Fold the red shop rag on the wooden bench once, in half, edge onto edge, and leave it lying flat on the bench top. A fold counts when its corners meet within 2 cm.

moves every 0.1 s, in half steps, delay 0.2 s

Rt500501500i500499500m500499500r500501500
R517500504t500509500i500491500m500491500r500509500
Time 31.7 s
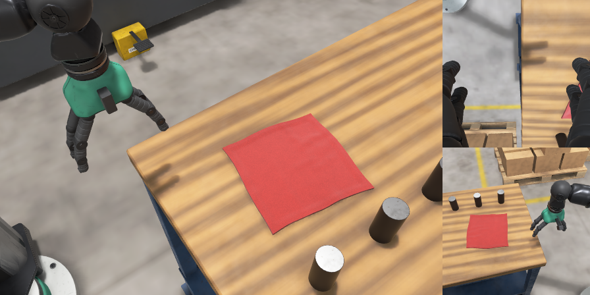C551 R446615349500600500583500555126t518426647i518574647m482574647r482426647e421554347

R544500508500502500500t500512500i500488500m500488500r500512500
R574500513500504500500t500511500i500489500m500489500r500511500
R595500515500506500500t500508499i500490499m500490499r500510499
R604500518500506500500t500506500i500489500m500489500r500511500
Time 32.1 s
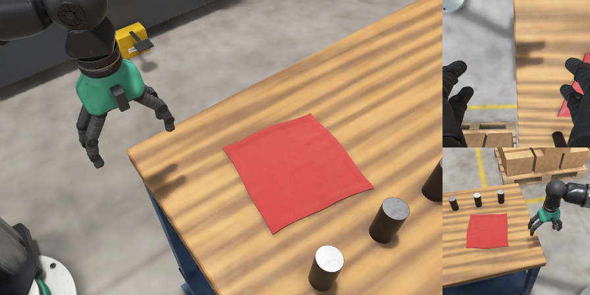C551 R452615350500600500584500554112t518436647i518564647m482564647r482436647e425554347

R606500517500504500500t500505500i500489500m500489500r500511500
R606500517500504500500t500506500i500488500m500488500r500512500
R606500517499506498500t500507500i500489500m500489500r500511500
R605500520499506498500t500508500i500489500m500489500r500511500
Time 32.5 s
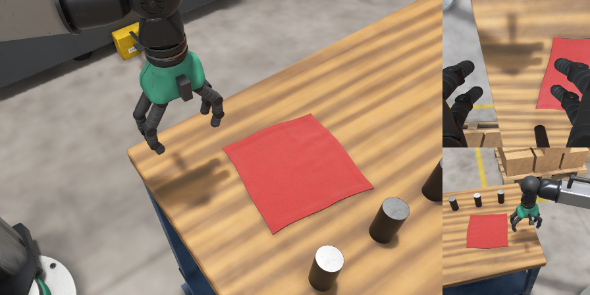C551 R476615354499600500586501551091t518444647i518551647m482551647r482449647e448554351

R604500518500504500500t500508500i500488500m500488500r500512500
R606500517502504499500t500509500i500488500m500488500r500512500
R606500517501506497500t500509500i500488500m500488500r500512500
R606500517499506498500t500509500i500488500m500488500r500512500
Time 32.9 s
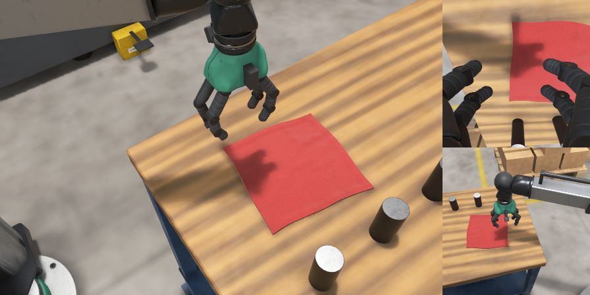C551 R499615358499600500588501548068t518454647i518538647m482538647r482462647e472554355

R606500517500506500500t500512500i500494500m500494500r500506500
R606500517500506500500t500512500i500495500m500495500r500505500
R604500518t500512500
R589500516500504500500t500508498i500485496m500485496r500515496
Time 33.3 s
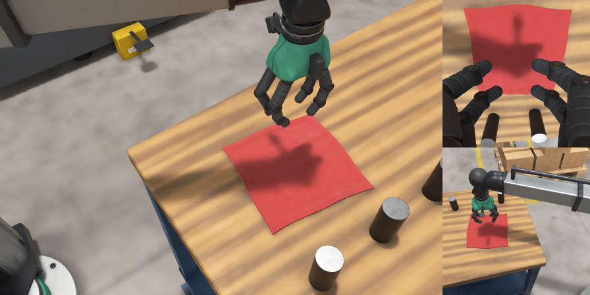C551 R523615362500600500590500543044t518467647i518526647m482526647r482474647e496554359

R565500510t500503500i500499500m500499500r500501500
R537500506501502497500t500501500
hold
R500500500
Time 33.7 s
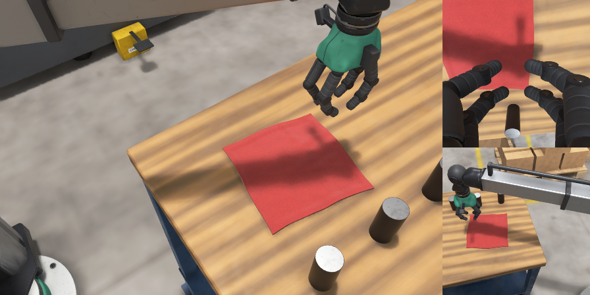C551 R541615365499600500591501541027t518476646i518519646m482519646r482481646e516554362

R500500500500500500500
hold
R500504500
R499516498e500516500
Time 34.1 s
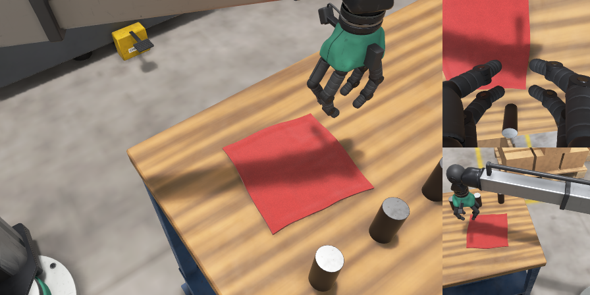C551 R542615366500600500591500541032t518476646i518523647m482523647r482477647e517554362

R500530500e500530500
R500544500e500538500
R500554500e500542500
R500558500e500544500
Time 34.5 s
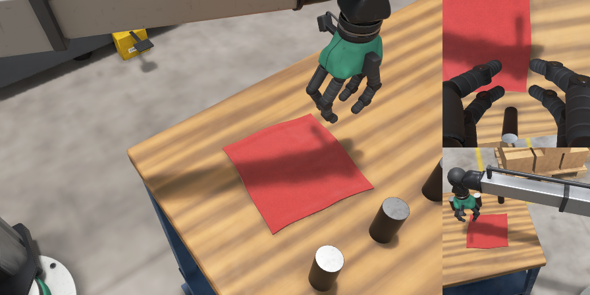C551 R542620366500600500591500541032t518476646i518523647m482523647r482477647e517557362

R500556500e500542500
R500556500e500542500
R500556500e500542500
R500554500e500542500
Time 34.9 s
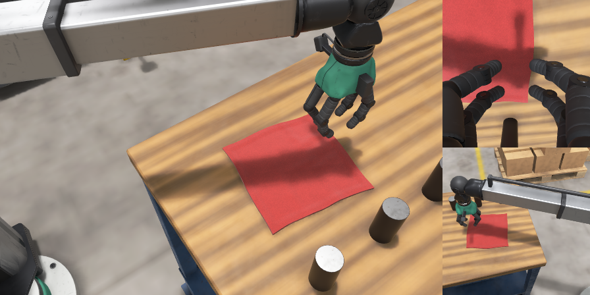C551 R541630366500600500591500541032t518476646i518523647m482523647r482477647e517567362

R500556500e500542500
R500550500e500542500
R500538500e500538500
R500520500e500520500
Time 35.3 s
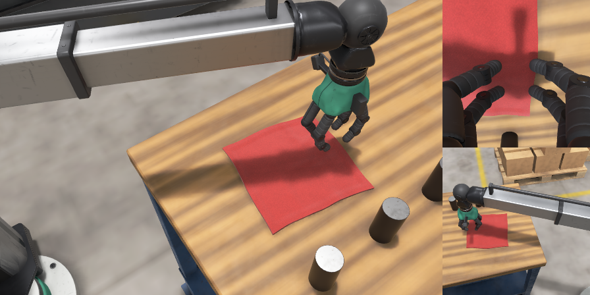C551 R542640366500600500591500541032t518476646i518523647m482523647r482477647e517577362

hold
R500498500
hold
hold
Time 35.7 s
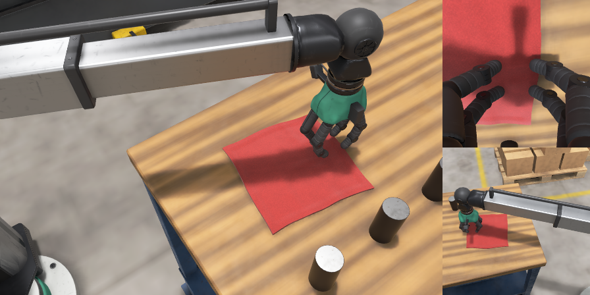C551 R541644366500600500591500541032t518476646i518523647m482523647r482477647e517582362

R503500503
R509500505
hold
hold
hold
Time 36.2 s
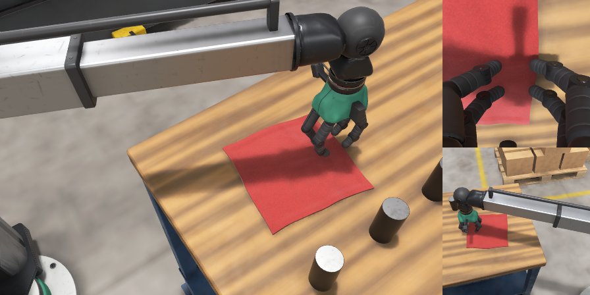C551 R542644366500600500591500541032t518476646i518523647m482523647r482477647e518582363

hold
R500502500
R500504500
R500504500
R500504500
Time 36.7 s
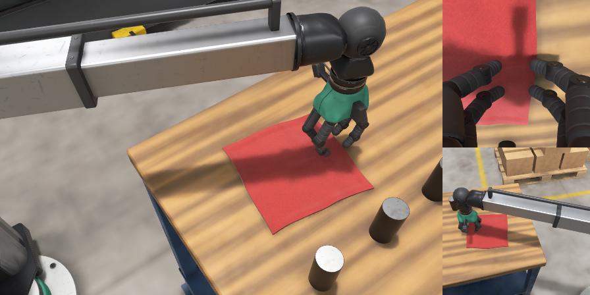C551 R543644366500600500591500541032t518476646i518523647m482523647r482477647e518582363

R500506500
R500508500
R500508500
R500508500
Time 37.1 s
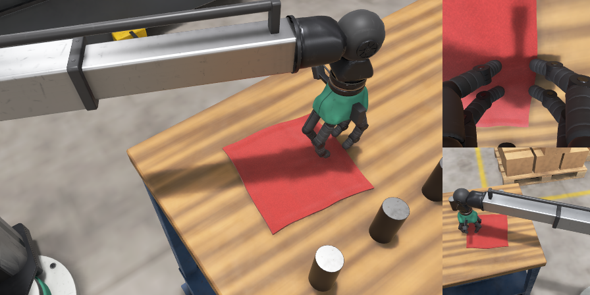C551 R543645366500600500591500541032t518476646i518523647m482523647r482477647e518583363

R500510500
R500510500
R500510500
R500510500
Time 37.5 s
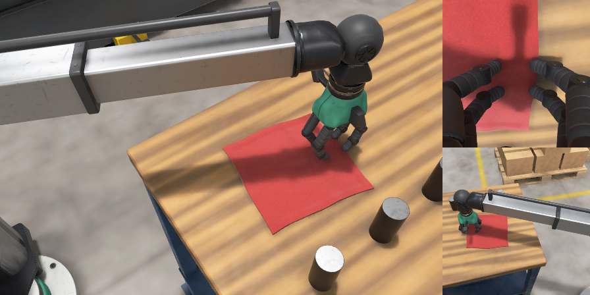C551 R543647366500600500591500541032t518476646i518523647m482523647r482477647e518585363

R500510500
R502500499r500499500e500496500
Rt500499501
Rr500498501
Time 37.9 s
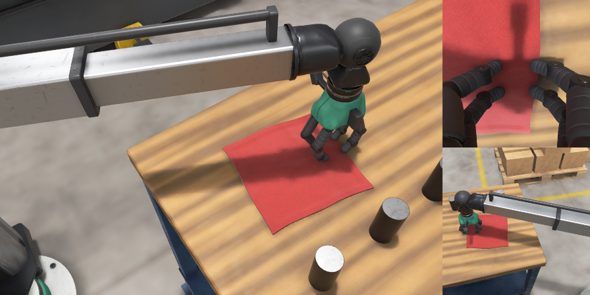C551 R542648366501600500591499541031t518477646i518524646m482524646r482477646e518587363

R500500500
Ri500501500m500501500
Rt500504499i500494499m500494499r500506499
R500502500t500514495i500481493m500481493r500519493
R497500499t500524490i500467485m500467485r500533485
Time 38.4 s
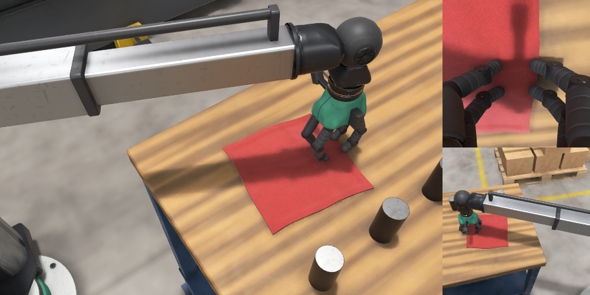C551 R543648366500600500591500541031t518476647i518523646m482523646r482476647e518587363

R495500498t500531483i500459474m500459474r500542474
Rt500524486i500468479m500466478r500534478
R497500499t500524487r500533479
R497502499
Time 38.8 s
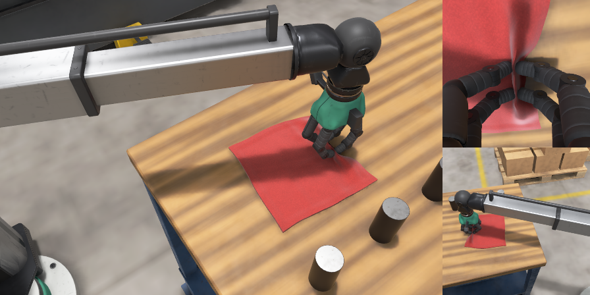C551 R542648366500600500591500541001t518490642i518506641m482508641r482492641e517586363

R497500497t500524487i500468479r500534478
R497500499t500525486i500467478m500466477r500535477
R496500500m500465476
R496500500t500526485i500466477r500535476
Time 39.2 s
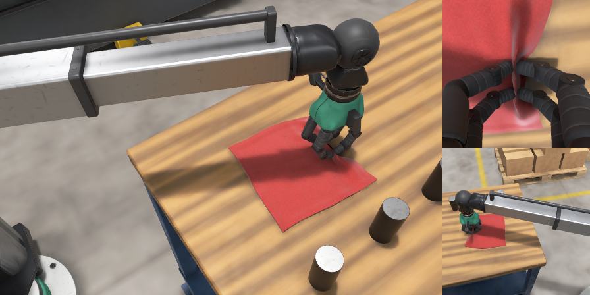C551 R541648366500600500591500541000t518490643i518507642m482508642r482492642e517587362

R497500497t500526484m500464475r500535475
Ri500465476r500536475
hold
hold
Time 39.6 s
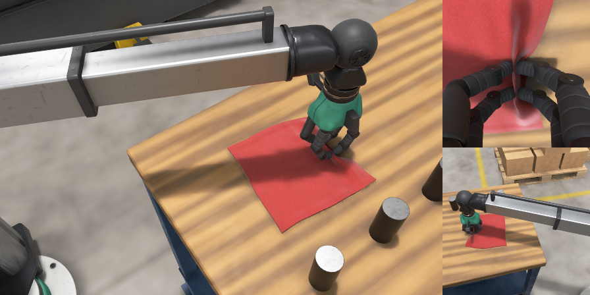C551 R540648365500600500591500541000t518491644i518507642m482508643r482492643e516587362

Rt500527484
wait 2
Rt500527483i500465475m500463474
R500494500
R500484500e500484500
R500474500r500537474e500476500
R500478500e500478500
R500490500
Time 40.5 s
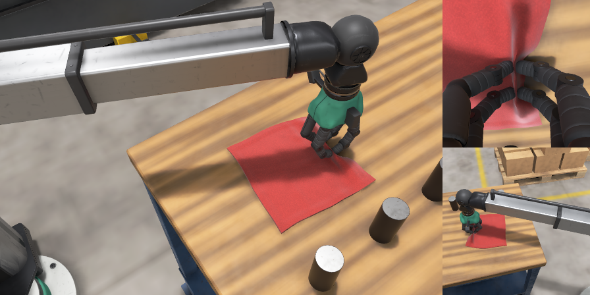C551 R540646365500600500591500541000t518491644i518507643m482508643r482492643e516585362

hold
Ri500464475
hold
hold
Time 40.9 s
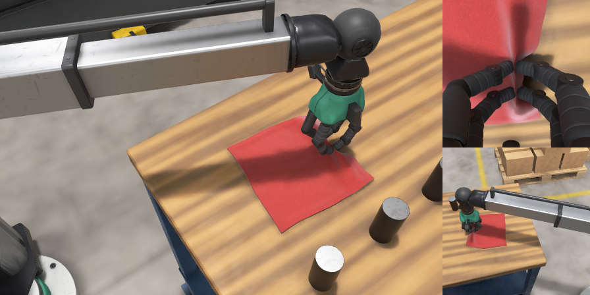C551 R540644365500600500591500541000t518490644i518506643m482508643r482492643e516582362

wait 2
R495498498507500486500
R490494496513500473500
R484488492515500468500
R482486492516500465500i500464474
R478482489516500465500
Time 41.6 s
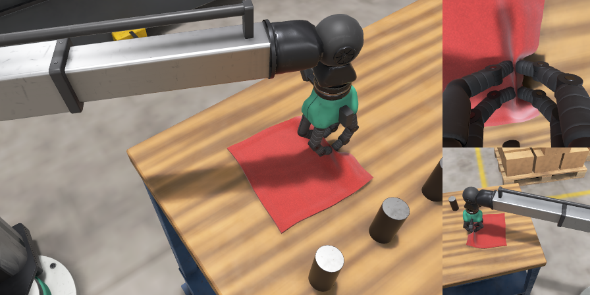C551 R539643365513599506590485540000t518491644i518507643m482508643r482492643e509582359

R473476487515498468500
R467472483513498469500m500462473
R460470482514500471500t500527483
R455472480512500476500m500462472
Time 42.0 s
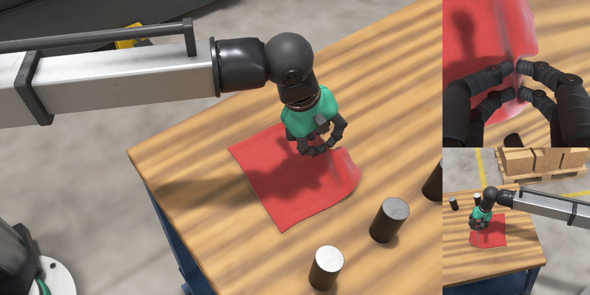C551 R535638362537591518583459538000t518491644i518507643m482508644r482493643e490582350

R452478478508498482500
R452488477
R452498477
R455508480496498506500
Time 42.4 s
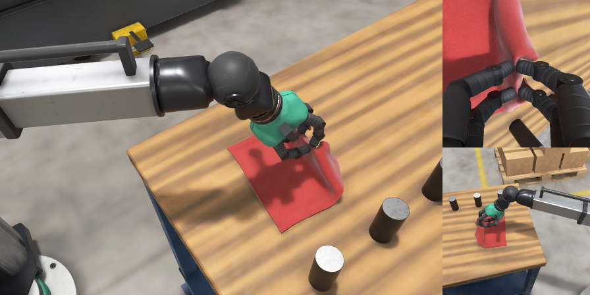C551 R525633358551582525575443534000t518491644i518507643m482508644r482493643e470582342

R460518482493498514500
R470524484489500522500
R478528488487500527500
R484528492484500530500
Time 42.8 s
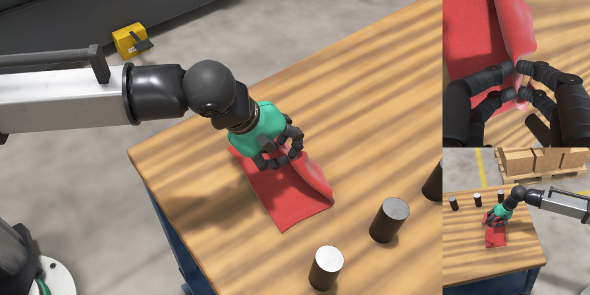C551 R515635353545586522578449537000t518491644i518507643m482508644r482493643e462582339

R487526495483500533500t500527483
R493522499484500535500
R497516499484500535500
R500512500485500532500m500462472r500537473
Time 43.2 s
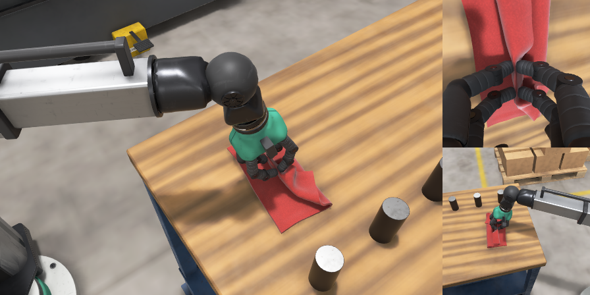C551 R511641351524596511587473542000t518491644i518507643m482508644r482493643e470582342

R503506501486500529500
R503502501491500521500
Rt500528482
hold
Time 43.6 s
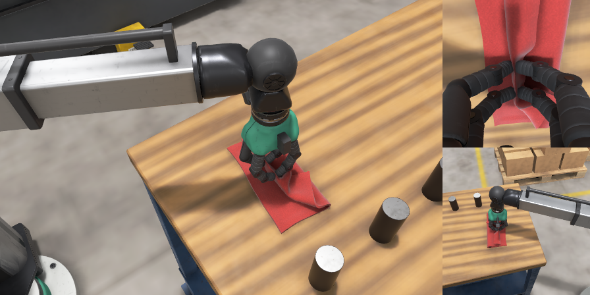C551 R511644351502600501590498543000t518491644i518506643m482508644r482492644e484582348

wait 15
Rt500524486i500470480m500468478r500532479
R497500499t500510496i500487494m500485493r500514493
R495500498t500495501i500507502m500505501r500495501
R492500497t500489502i500515504m500513503r500487503
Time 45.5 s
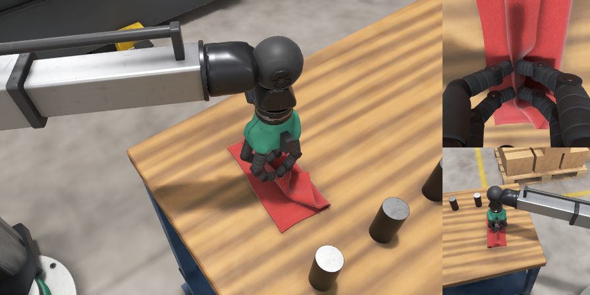C551 R511644351500600500590500543000t518490644i518506643m482508644r482492644e486582349

R489500494t500491502r500489503
R484500492t500489501i500515502m500515502r500486502
R478500489t500496500i500505500m500506500r500495500
R476500488t500493500i500507500m500507500r500493500
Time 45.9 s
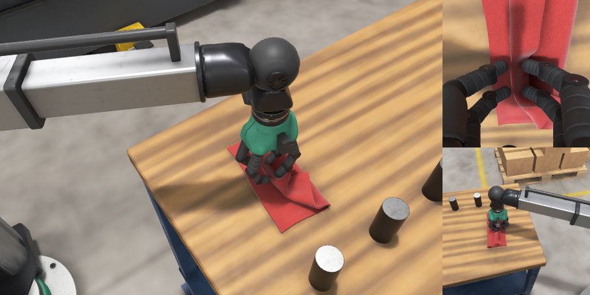C551 R509644350500600500590500543020t518482646i518517646m482517646r482483646e484582348

R474500489t500497500i500503500m500503500r500497500
R477500490t500495500i500506500m500505500r500494500
R484500492t500497500r500496500
R491500495
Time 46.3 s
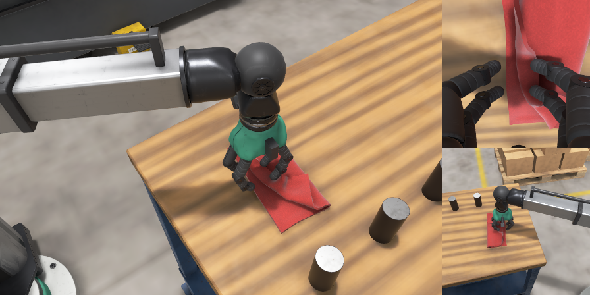C551 R504644348500600500590500543035t518474647i518525647m482525647r482475647e479582346

Ri500501500
hold
hold
R500496500
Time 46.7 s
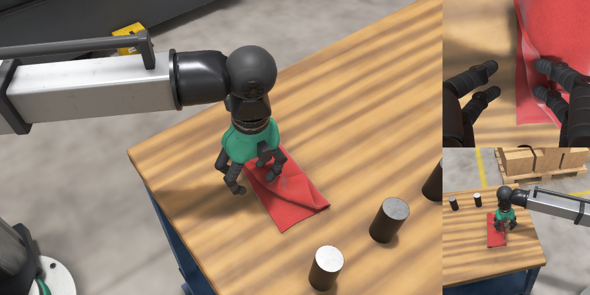C551 R501644347500600500590500543042t518471647i518529647m482529647r482471647e476582345

R500484500e499484503
R500470500e499470503
R500466500e499468503
R500478500e498478501
hold
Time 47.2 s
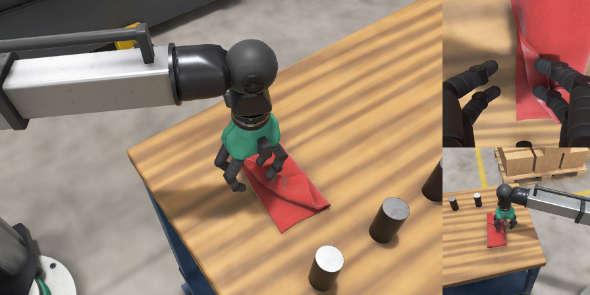C551 R501640347500600500590500543042t518471647i518529647m482529647r482471647e476579345

hold
hold
hold
R505500502498490501500t500504500i500496500m500496500r500505500
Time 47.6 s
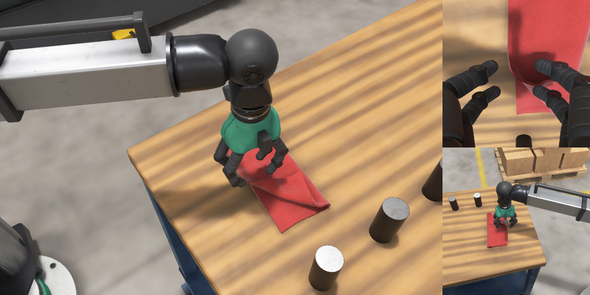C551 R501637347500600500590500543042t518471647i518529647m482529647r482471647e476576345

R509500507496480502500t500505500i500495500m500495500
R515500511496472502500t500505500i500495500m500495500r500505500
R519500514496466502500t500504500i500495500m500495500r500505500
R519500516496464502500t500504499i500494498m500493498r500507498
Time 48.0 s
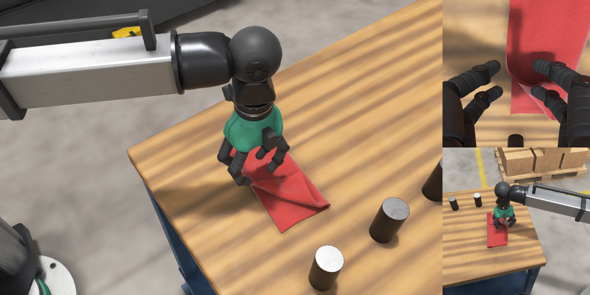C551 R503637348499600499585501552034t518475647i518526647m482525647r482475647e478576346

R517500515497464503500t500513495i500481493m500481493r500520493
R517500515497464503500t500504499i500494499m500494499r500506499
R519500514496464502500t500509497i500488496m500488496r500512496
R519500514494464502500t500493503i500509504m500510504r500490504
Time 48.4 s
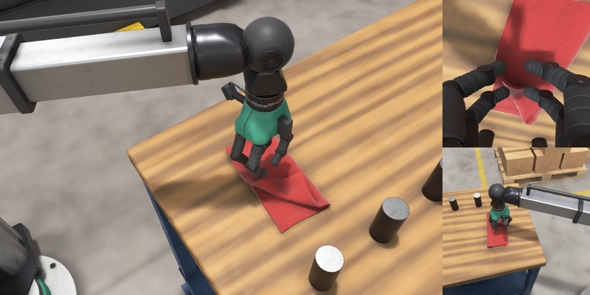C551 R507637351498600496568504574013t518485644i518514643m482513643r482487643e482576350

R519500514495464504500
R519500516497464503500
R519500514496464502500
R517500515496464502500
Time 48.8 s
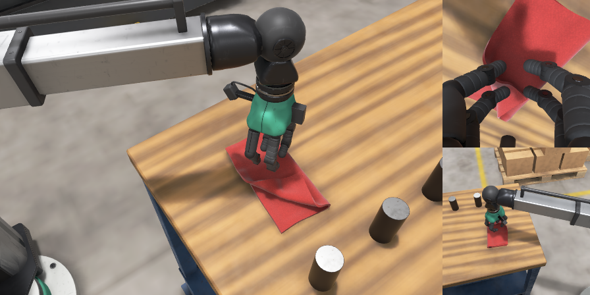C551 R511637354498600492544508589022t518480646i518518646m482518646r482482646e487576355

R517500515496466502500
R515500509496474502500
R509500507498482501500
R504500505498490501500
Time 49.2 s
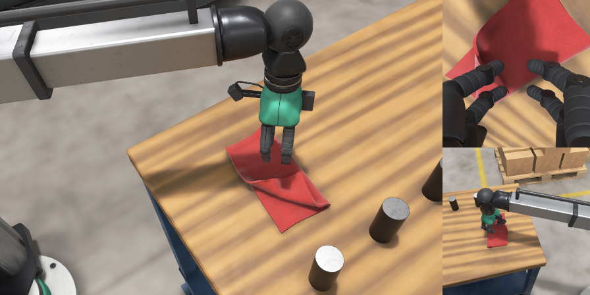C551 R515637357499599489519511598026t518479647i518520647m482521647r482480647e490576360

hold
hold
R500502500
R500510500e501510497
R500526500e501524497
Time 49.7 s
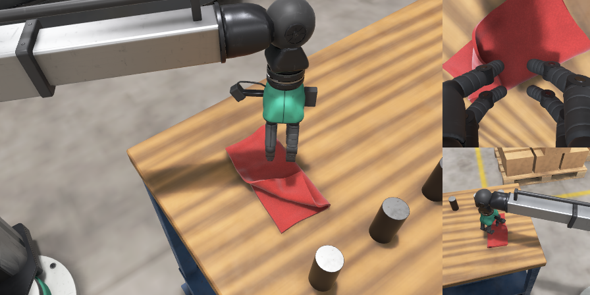C551 R516637358499599488513512598026t518479647i518520647m482521647r482480647e492576362

R500536500e501536497
R500534500e501534497
R500522500e501522497
hold
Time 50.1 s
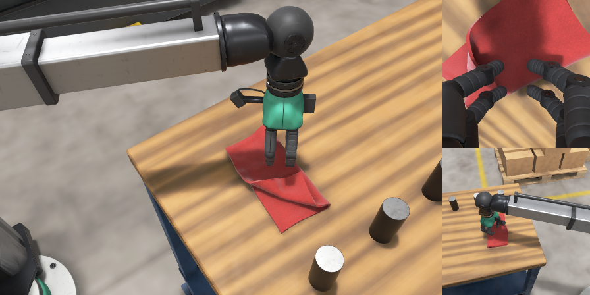C551 R516642358499599488513512598026t518479647i518520647m482521647r482480647e492581362

hold
hold
hold
hold
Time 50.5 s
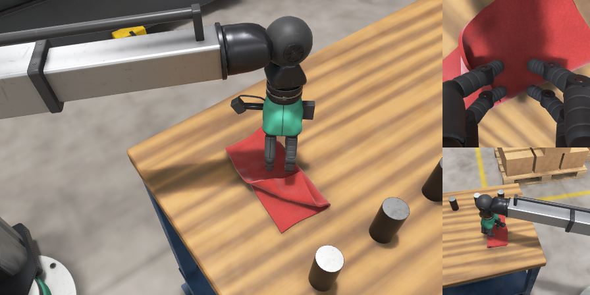C551 R516645357499599488513512598026t518479647i518520647m482521647r482480647e492584362

hold
R500502500
R500504500
R500506500
R500506500
R500508500
R500508500
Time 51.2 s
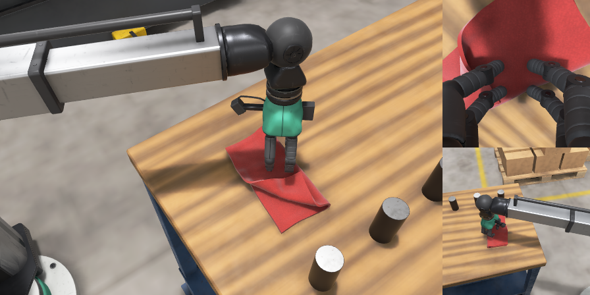C551 R516645357499599488513512598026t518479647i518520647m482521647r482480647e492584362

R500508500
R500508500
R500500500i500501500
Ri500502501
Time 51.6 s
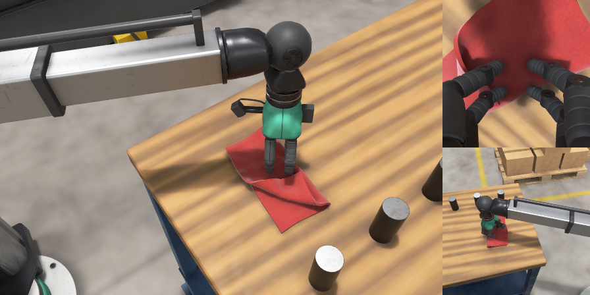C551 R516647358499599488513512598025t518479647i518520646m482521646r482480647e492586362

Ri500503501
hold
hold
Ri500504501m500502501r500499500
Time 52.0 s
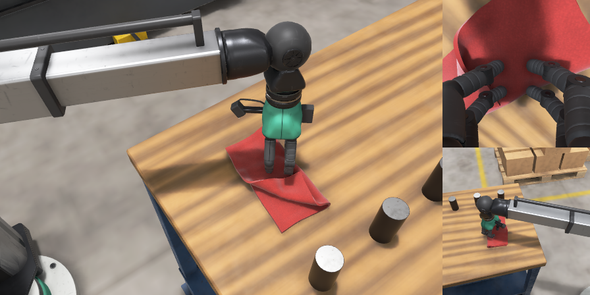C551 R516647358499599488513512598025t518479647i518520646m482520646r482480647e491586361

R501502497503500501500t500498500i500506501m500505501r500497500
Rt500496500i500508501m500507501r500495500
R500502496503500501500t500495500i500510501m500509500r500495500
R500502494i500509501
R500502494502500499500t500496500i500511501m500510500r500495500
R500502496502500499500t500496500i500510501m500510501
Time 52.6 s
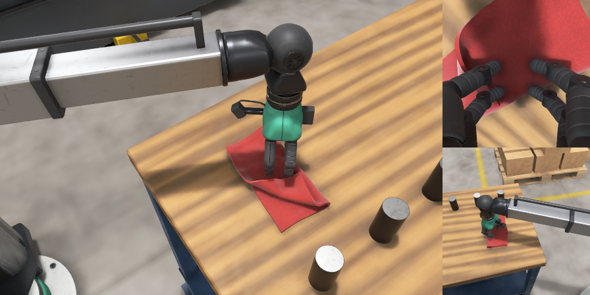C551 R516647357499599490513510599033t518475647i518524646m482524646r482476647e492586360

R500502494503500501500t500495500i500512501m500511501r500494500
R501502493t500496500i500511501m500510501
R501502493502500499500t500495500i500512500m500510500r500495500
R500502496t500496500i500512500m500510500r500495500
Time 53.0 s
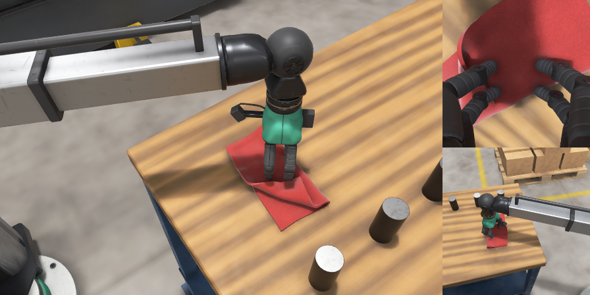C551 R515647356499600492513508599045t518470647i518531646m482532646r482471647e492586358

R500502496t500495500i500512500m500510500r500495500
R500502496500500500500t500495500i500511500m500509500r500494500
R500502496t500495500i500510500m500509500r500495500
R500502496t500495500i500510500m500508501r500494500
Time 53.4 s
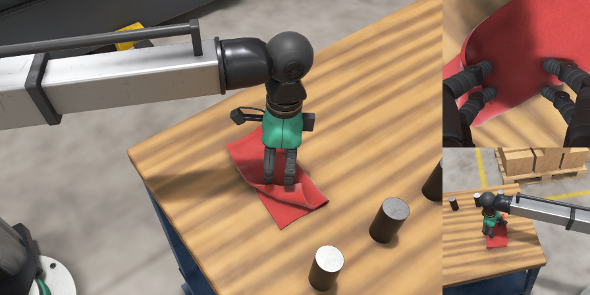C551 R515647354499600493513507599059t518465647i518540646m482540646r482466647e491586356

R500502496500500500500t500496500m500507501r500495500
R501502493t500495500i500508500m500507500r500494500
R501502493t500496500m500506500r500495500
R500502496t500495500i500507500m500507500r500493500
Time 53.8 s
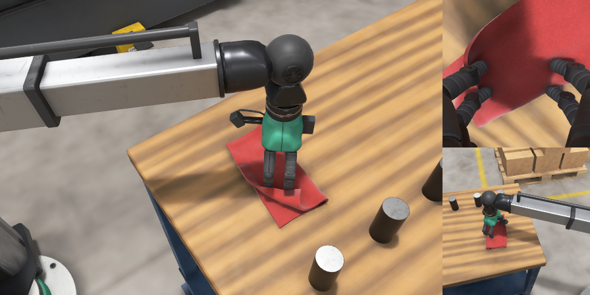C551 R515647353499600495513505599072t518460647i518547646m482547646r482460647e491586354

R500502496t500496500r500495500
R501502493t500495500i500506501m500506501r500494500
R501502493500500500500t500495500i500505501
R501502493t500495500i500505501m500505501r500494500
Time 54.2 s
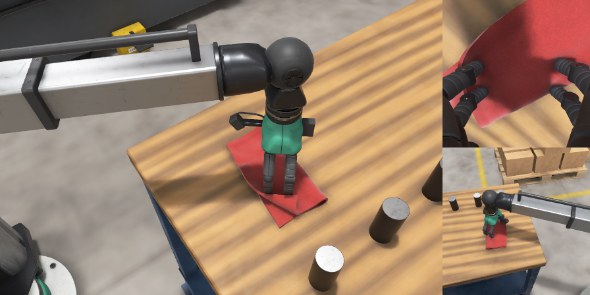C551 R515647352499600495513505599082t518454647i518552646m482552646r482454647e491586352

R502502495t500496500i500505500m500505500
R502502495t500494500i500505500m500505500r500493500
R501502493t500494500i500505500m500505500r500493500
Rt501493500i500505500m500505500r500492500
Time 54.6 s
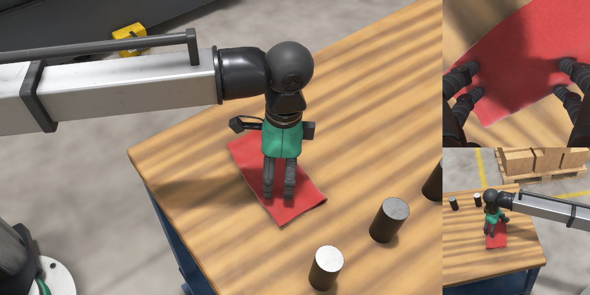C551 R515647350500600497513503599092t518449647i518557646m482556647r482449647e490586350

R502502495t501493500i500504500m500505500r500492499
R501502493t501492499i500505500m500506500r500492499
R501502493498500501500t500493499i500505500r500493499
R500502496i500505500m500505500
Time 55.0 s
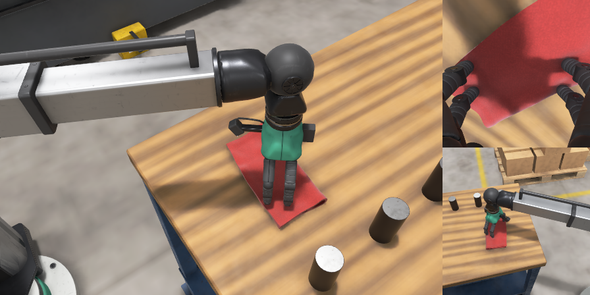C551 R515647349500600497513503599104t519442647i518561646m482561646r482441647e490586349

R500500496t499499500r500499500
R500500496t500498501i500505500m500505500r500498501
R502502495t500499501
R502502495t500497500i500504500m500505499r500496500
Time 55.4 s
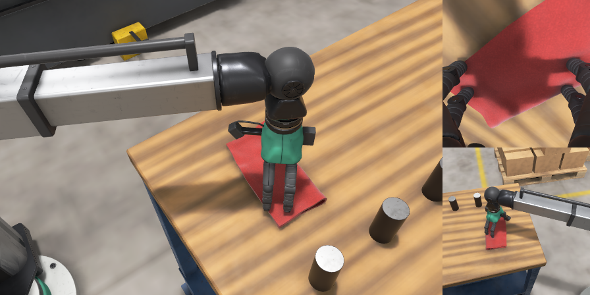C551 R514647348499600497513503599116t519435646i518567646m482567646r482436646e490586348

R500500496i500503500
R500500494t500495500i500504500m500505500r500494500
R500500494r500494499
R501502493t500496500i500503500r500494499
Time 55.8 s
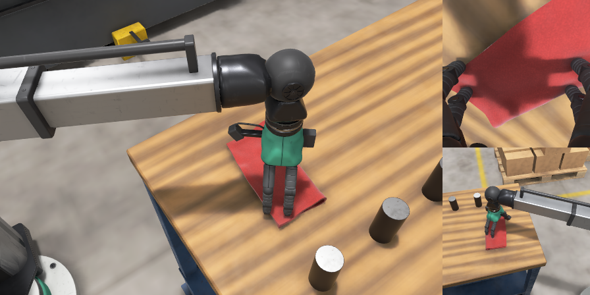C551 R514647347499600497513503599124t519433646i518572646m482572646r482433647e490586347

R501502493500500500500t500497500i500503500m500502500r500496500
Ri500501501r500498500
R501500497m500499501
Ri500498501
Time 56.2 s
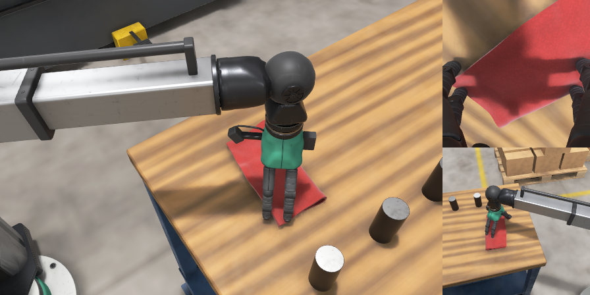C551 R514647345499600497513503599126t519427646i518577645m482577645r482426646e490586345

Ri500497501m500497501
Ri500496501m500496502
R501498497i500495502m500496502
R501492497i500495502m500495502e499490503
R501478497i500495502m500495502e500478504
R499462498m500496501e500464504
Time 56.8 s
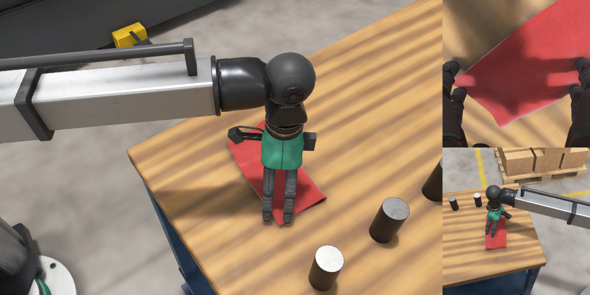C551 R514647345499600498513502599126t519426646i518576646m482577646r482426646e490586345

R500448500i500499500m500499500e499456503
R500442500i500501499m500501499e499456503
R500444500i500502499e499458503
R500444500e498458501
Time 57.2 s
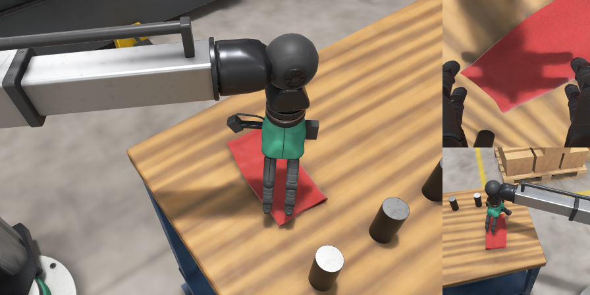C551 R514639345499600497513503599126t519426647i518572648m482572647r482426646e490579345

R500444500e500458500
R500446500e500458500
R500450500e500458500
R500460500e500460500
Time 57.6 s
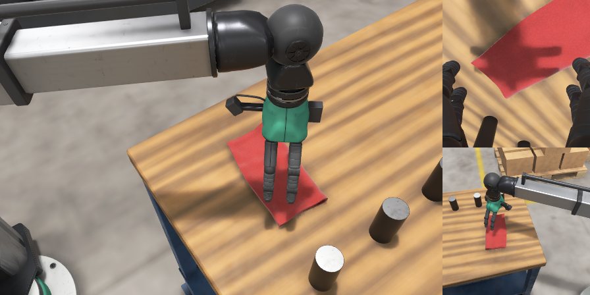C551 R514629345499600497513504599126t519426647i518574647m482574647r482426646e490569345

R500478500e500478500
hold
hold
hold
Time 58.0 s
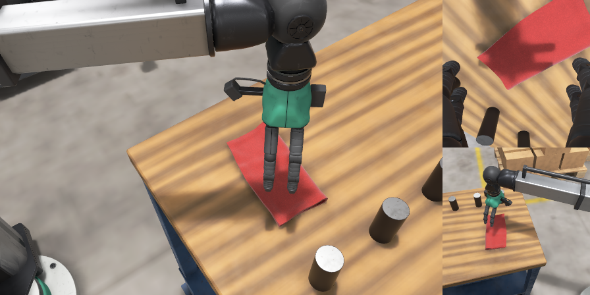C551 R514622345499600497513503599126t519426647i518574647m482574647r482426646e490561345

hold
hold
hold
hold
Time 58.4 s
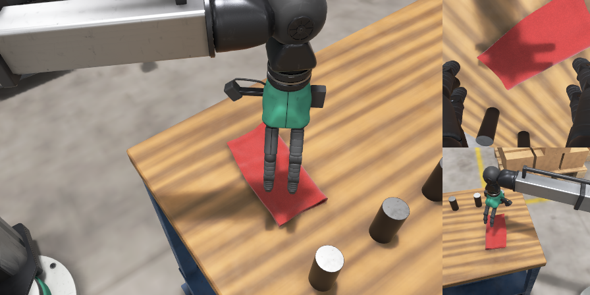C551 R514622345499600497513503599126t519426647i518574647m482574647r482426646e490561345

hold
hold
hold
hold
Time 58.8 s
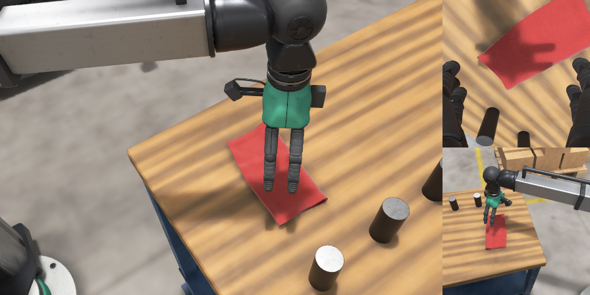C551 R514622345499600497513503599126t519426647i518574647m482574647r482426646e490561345

done
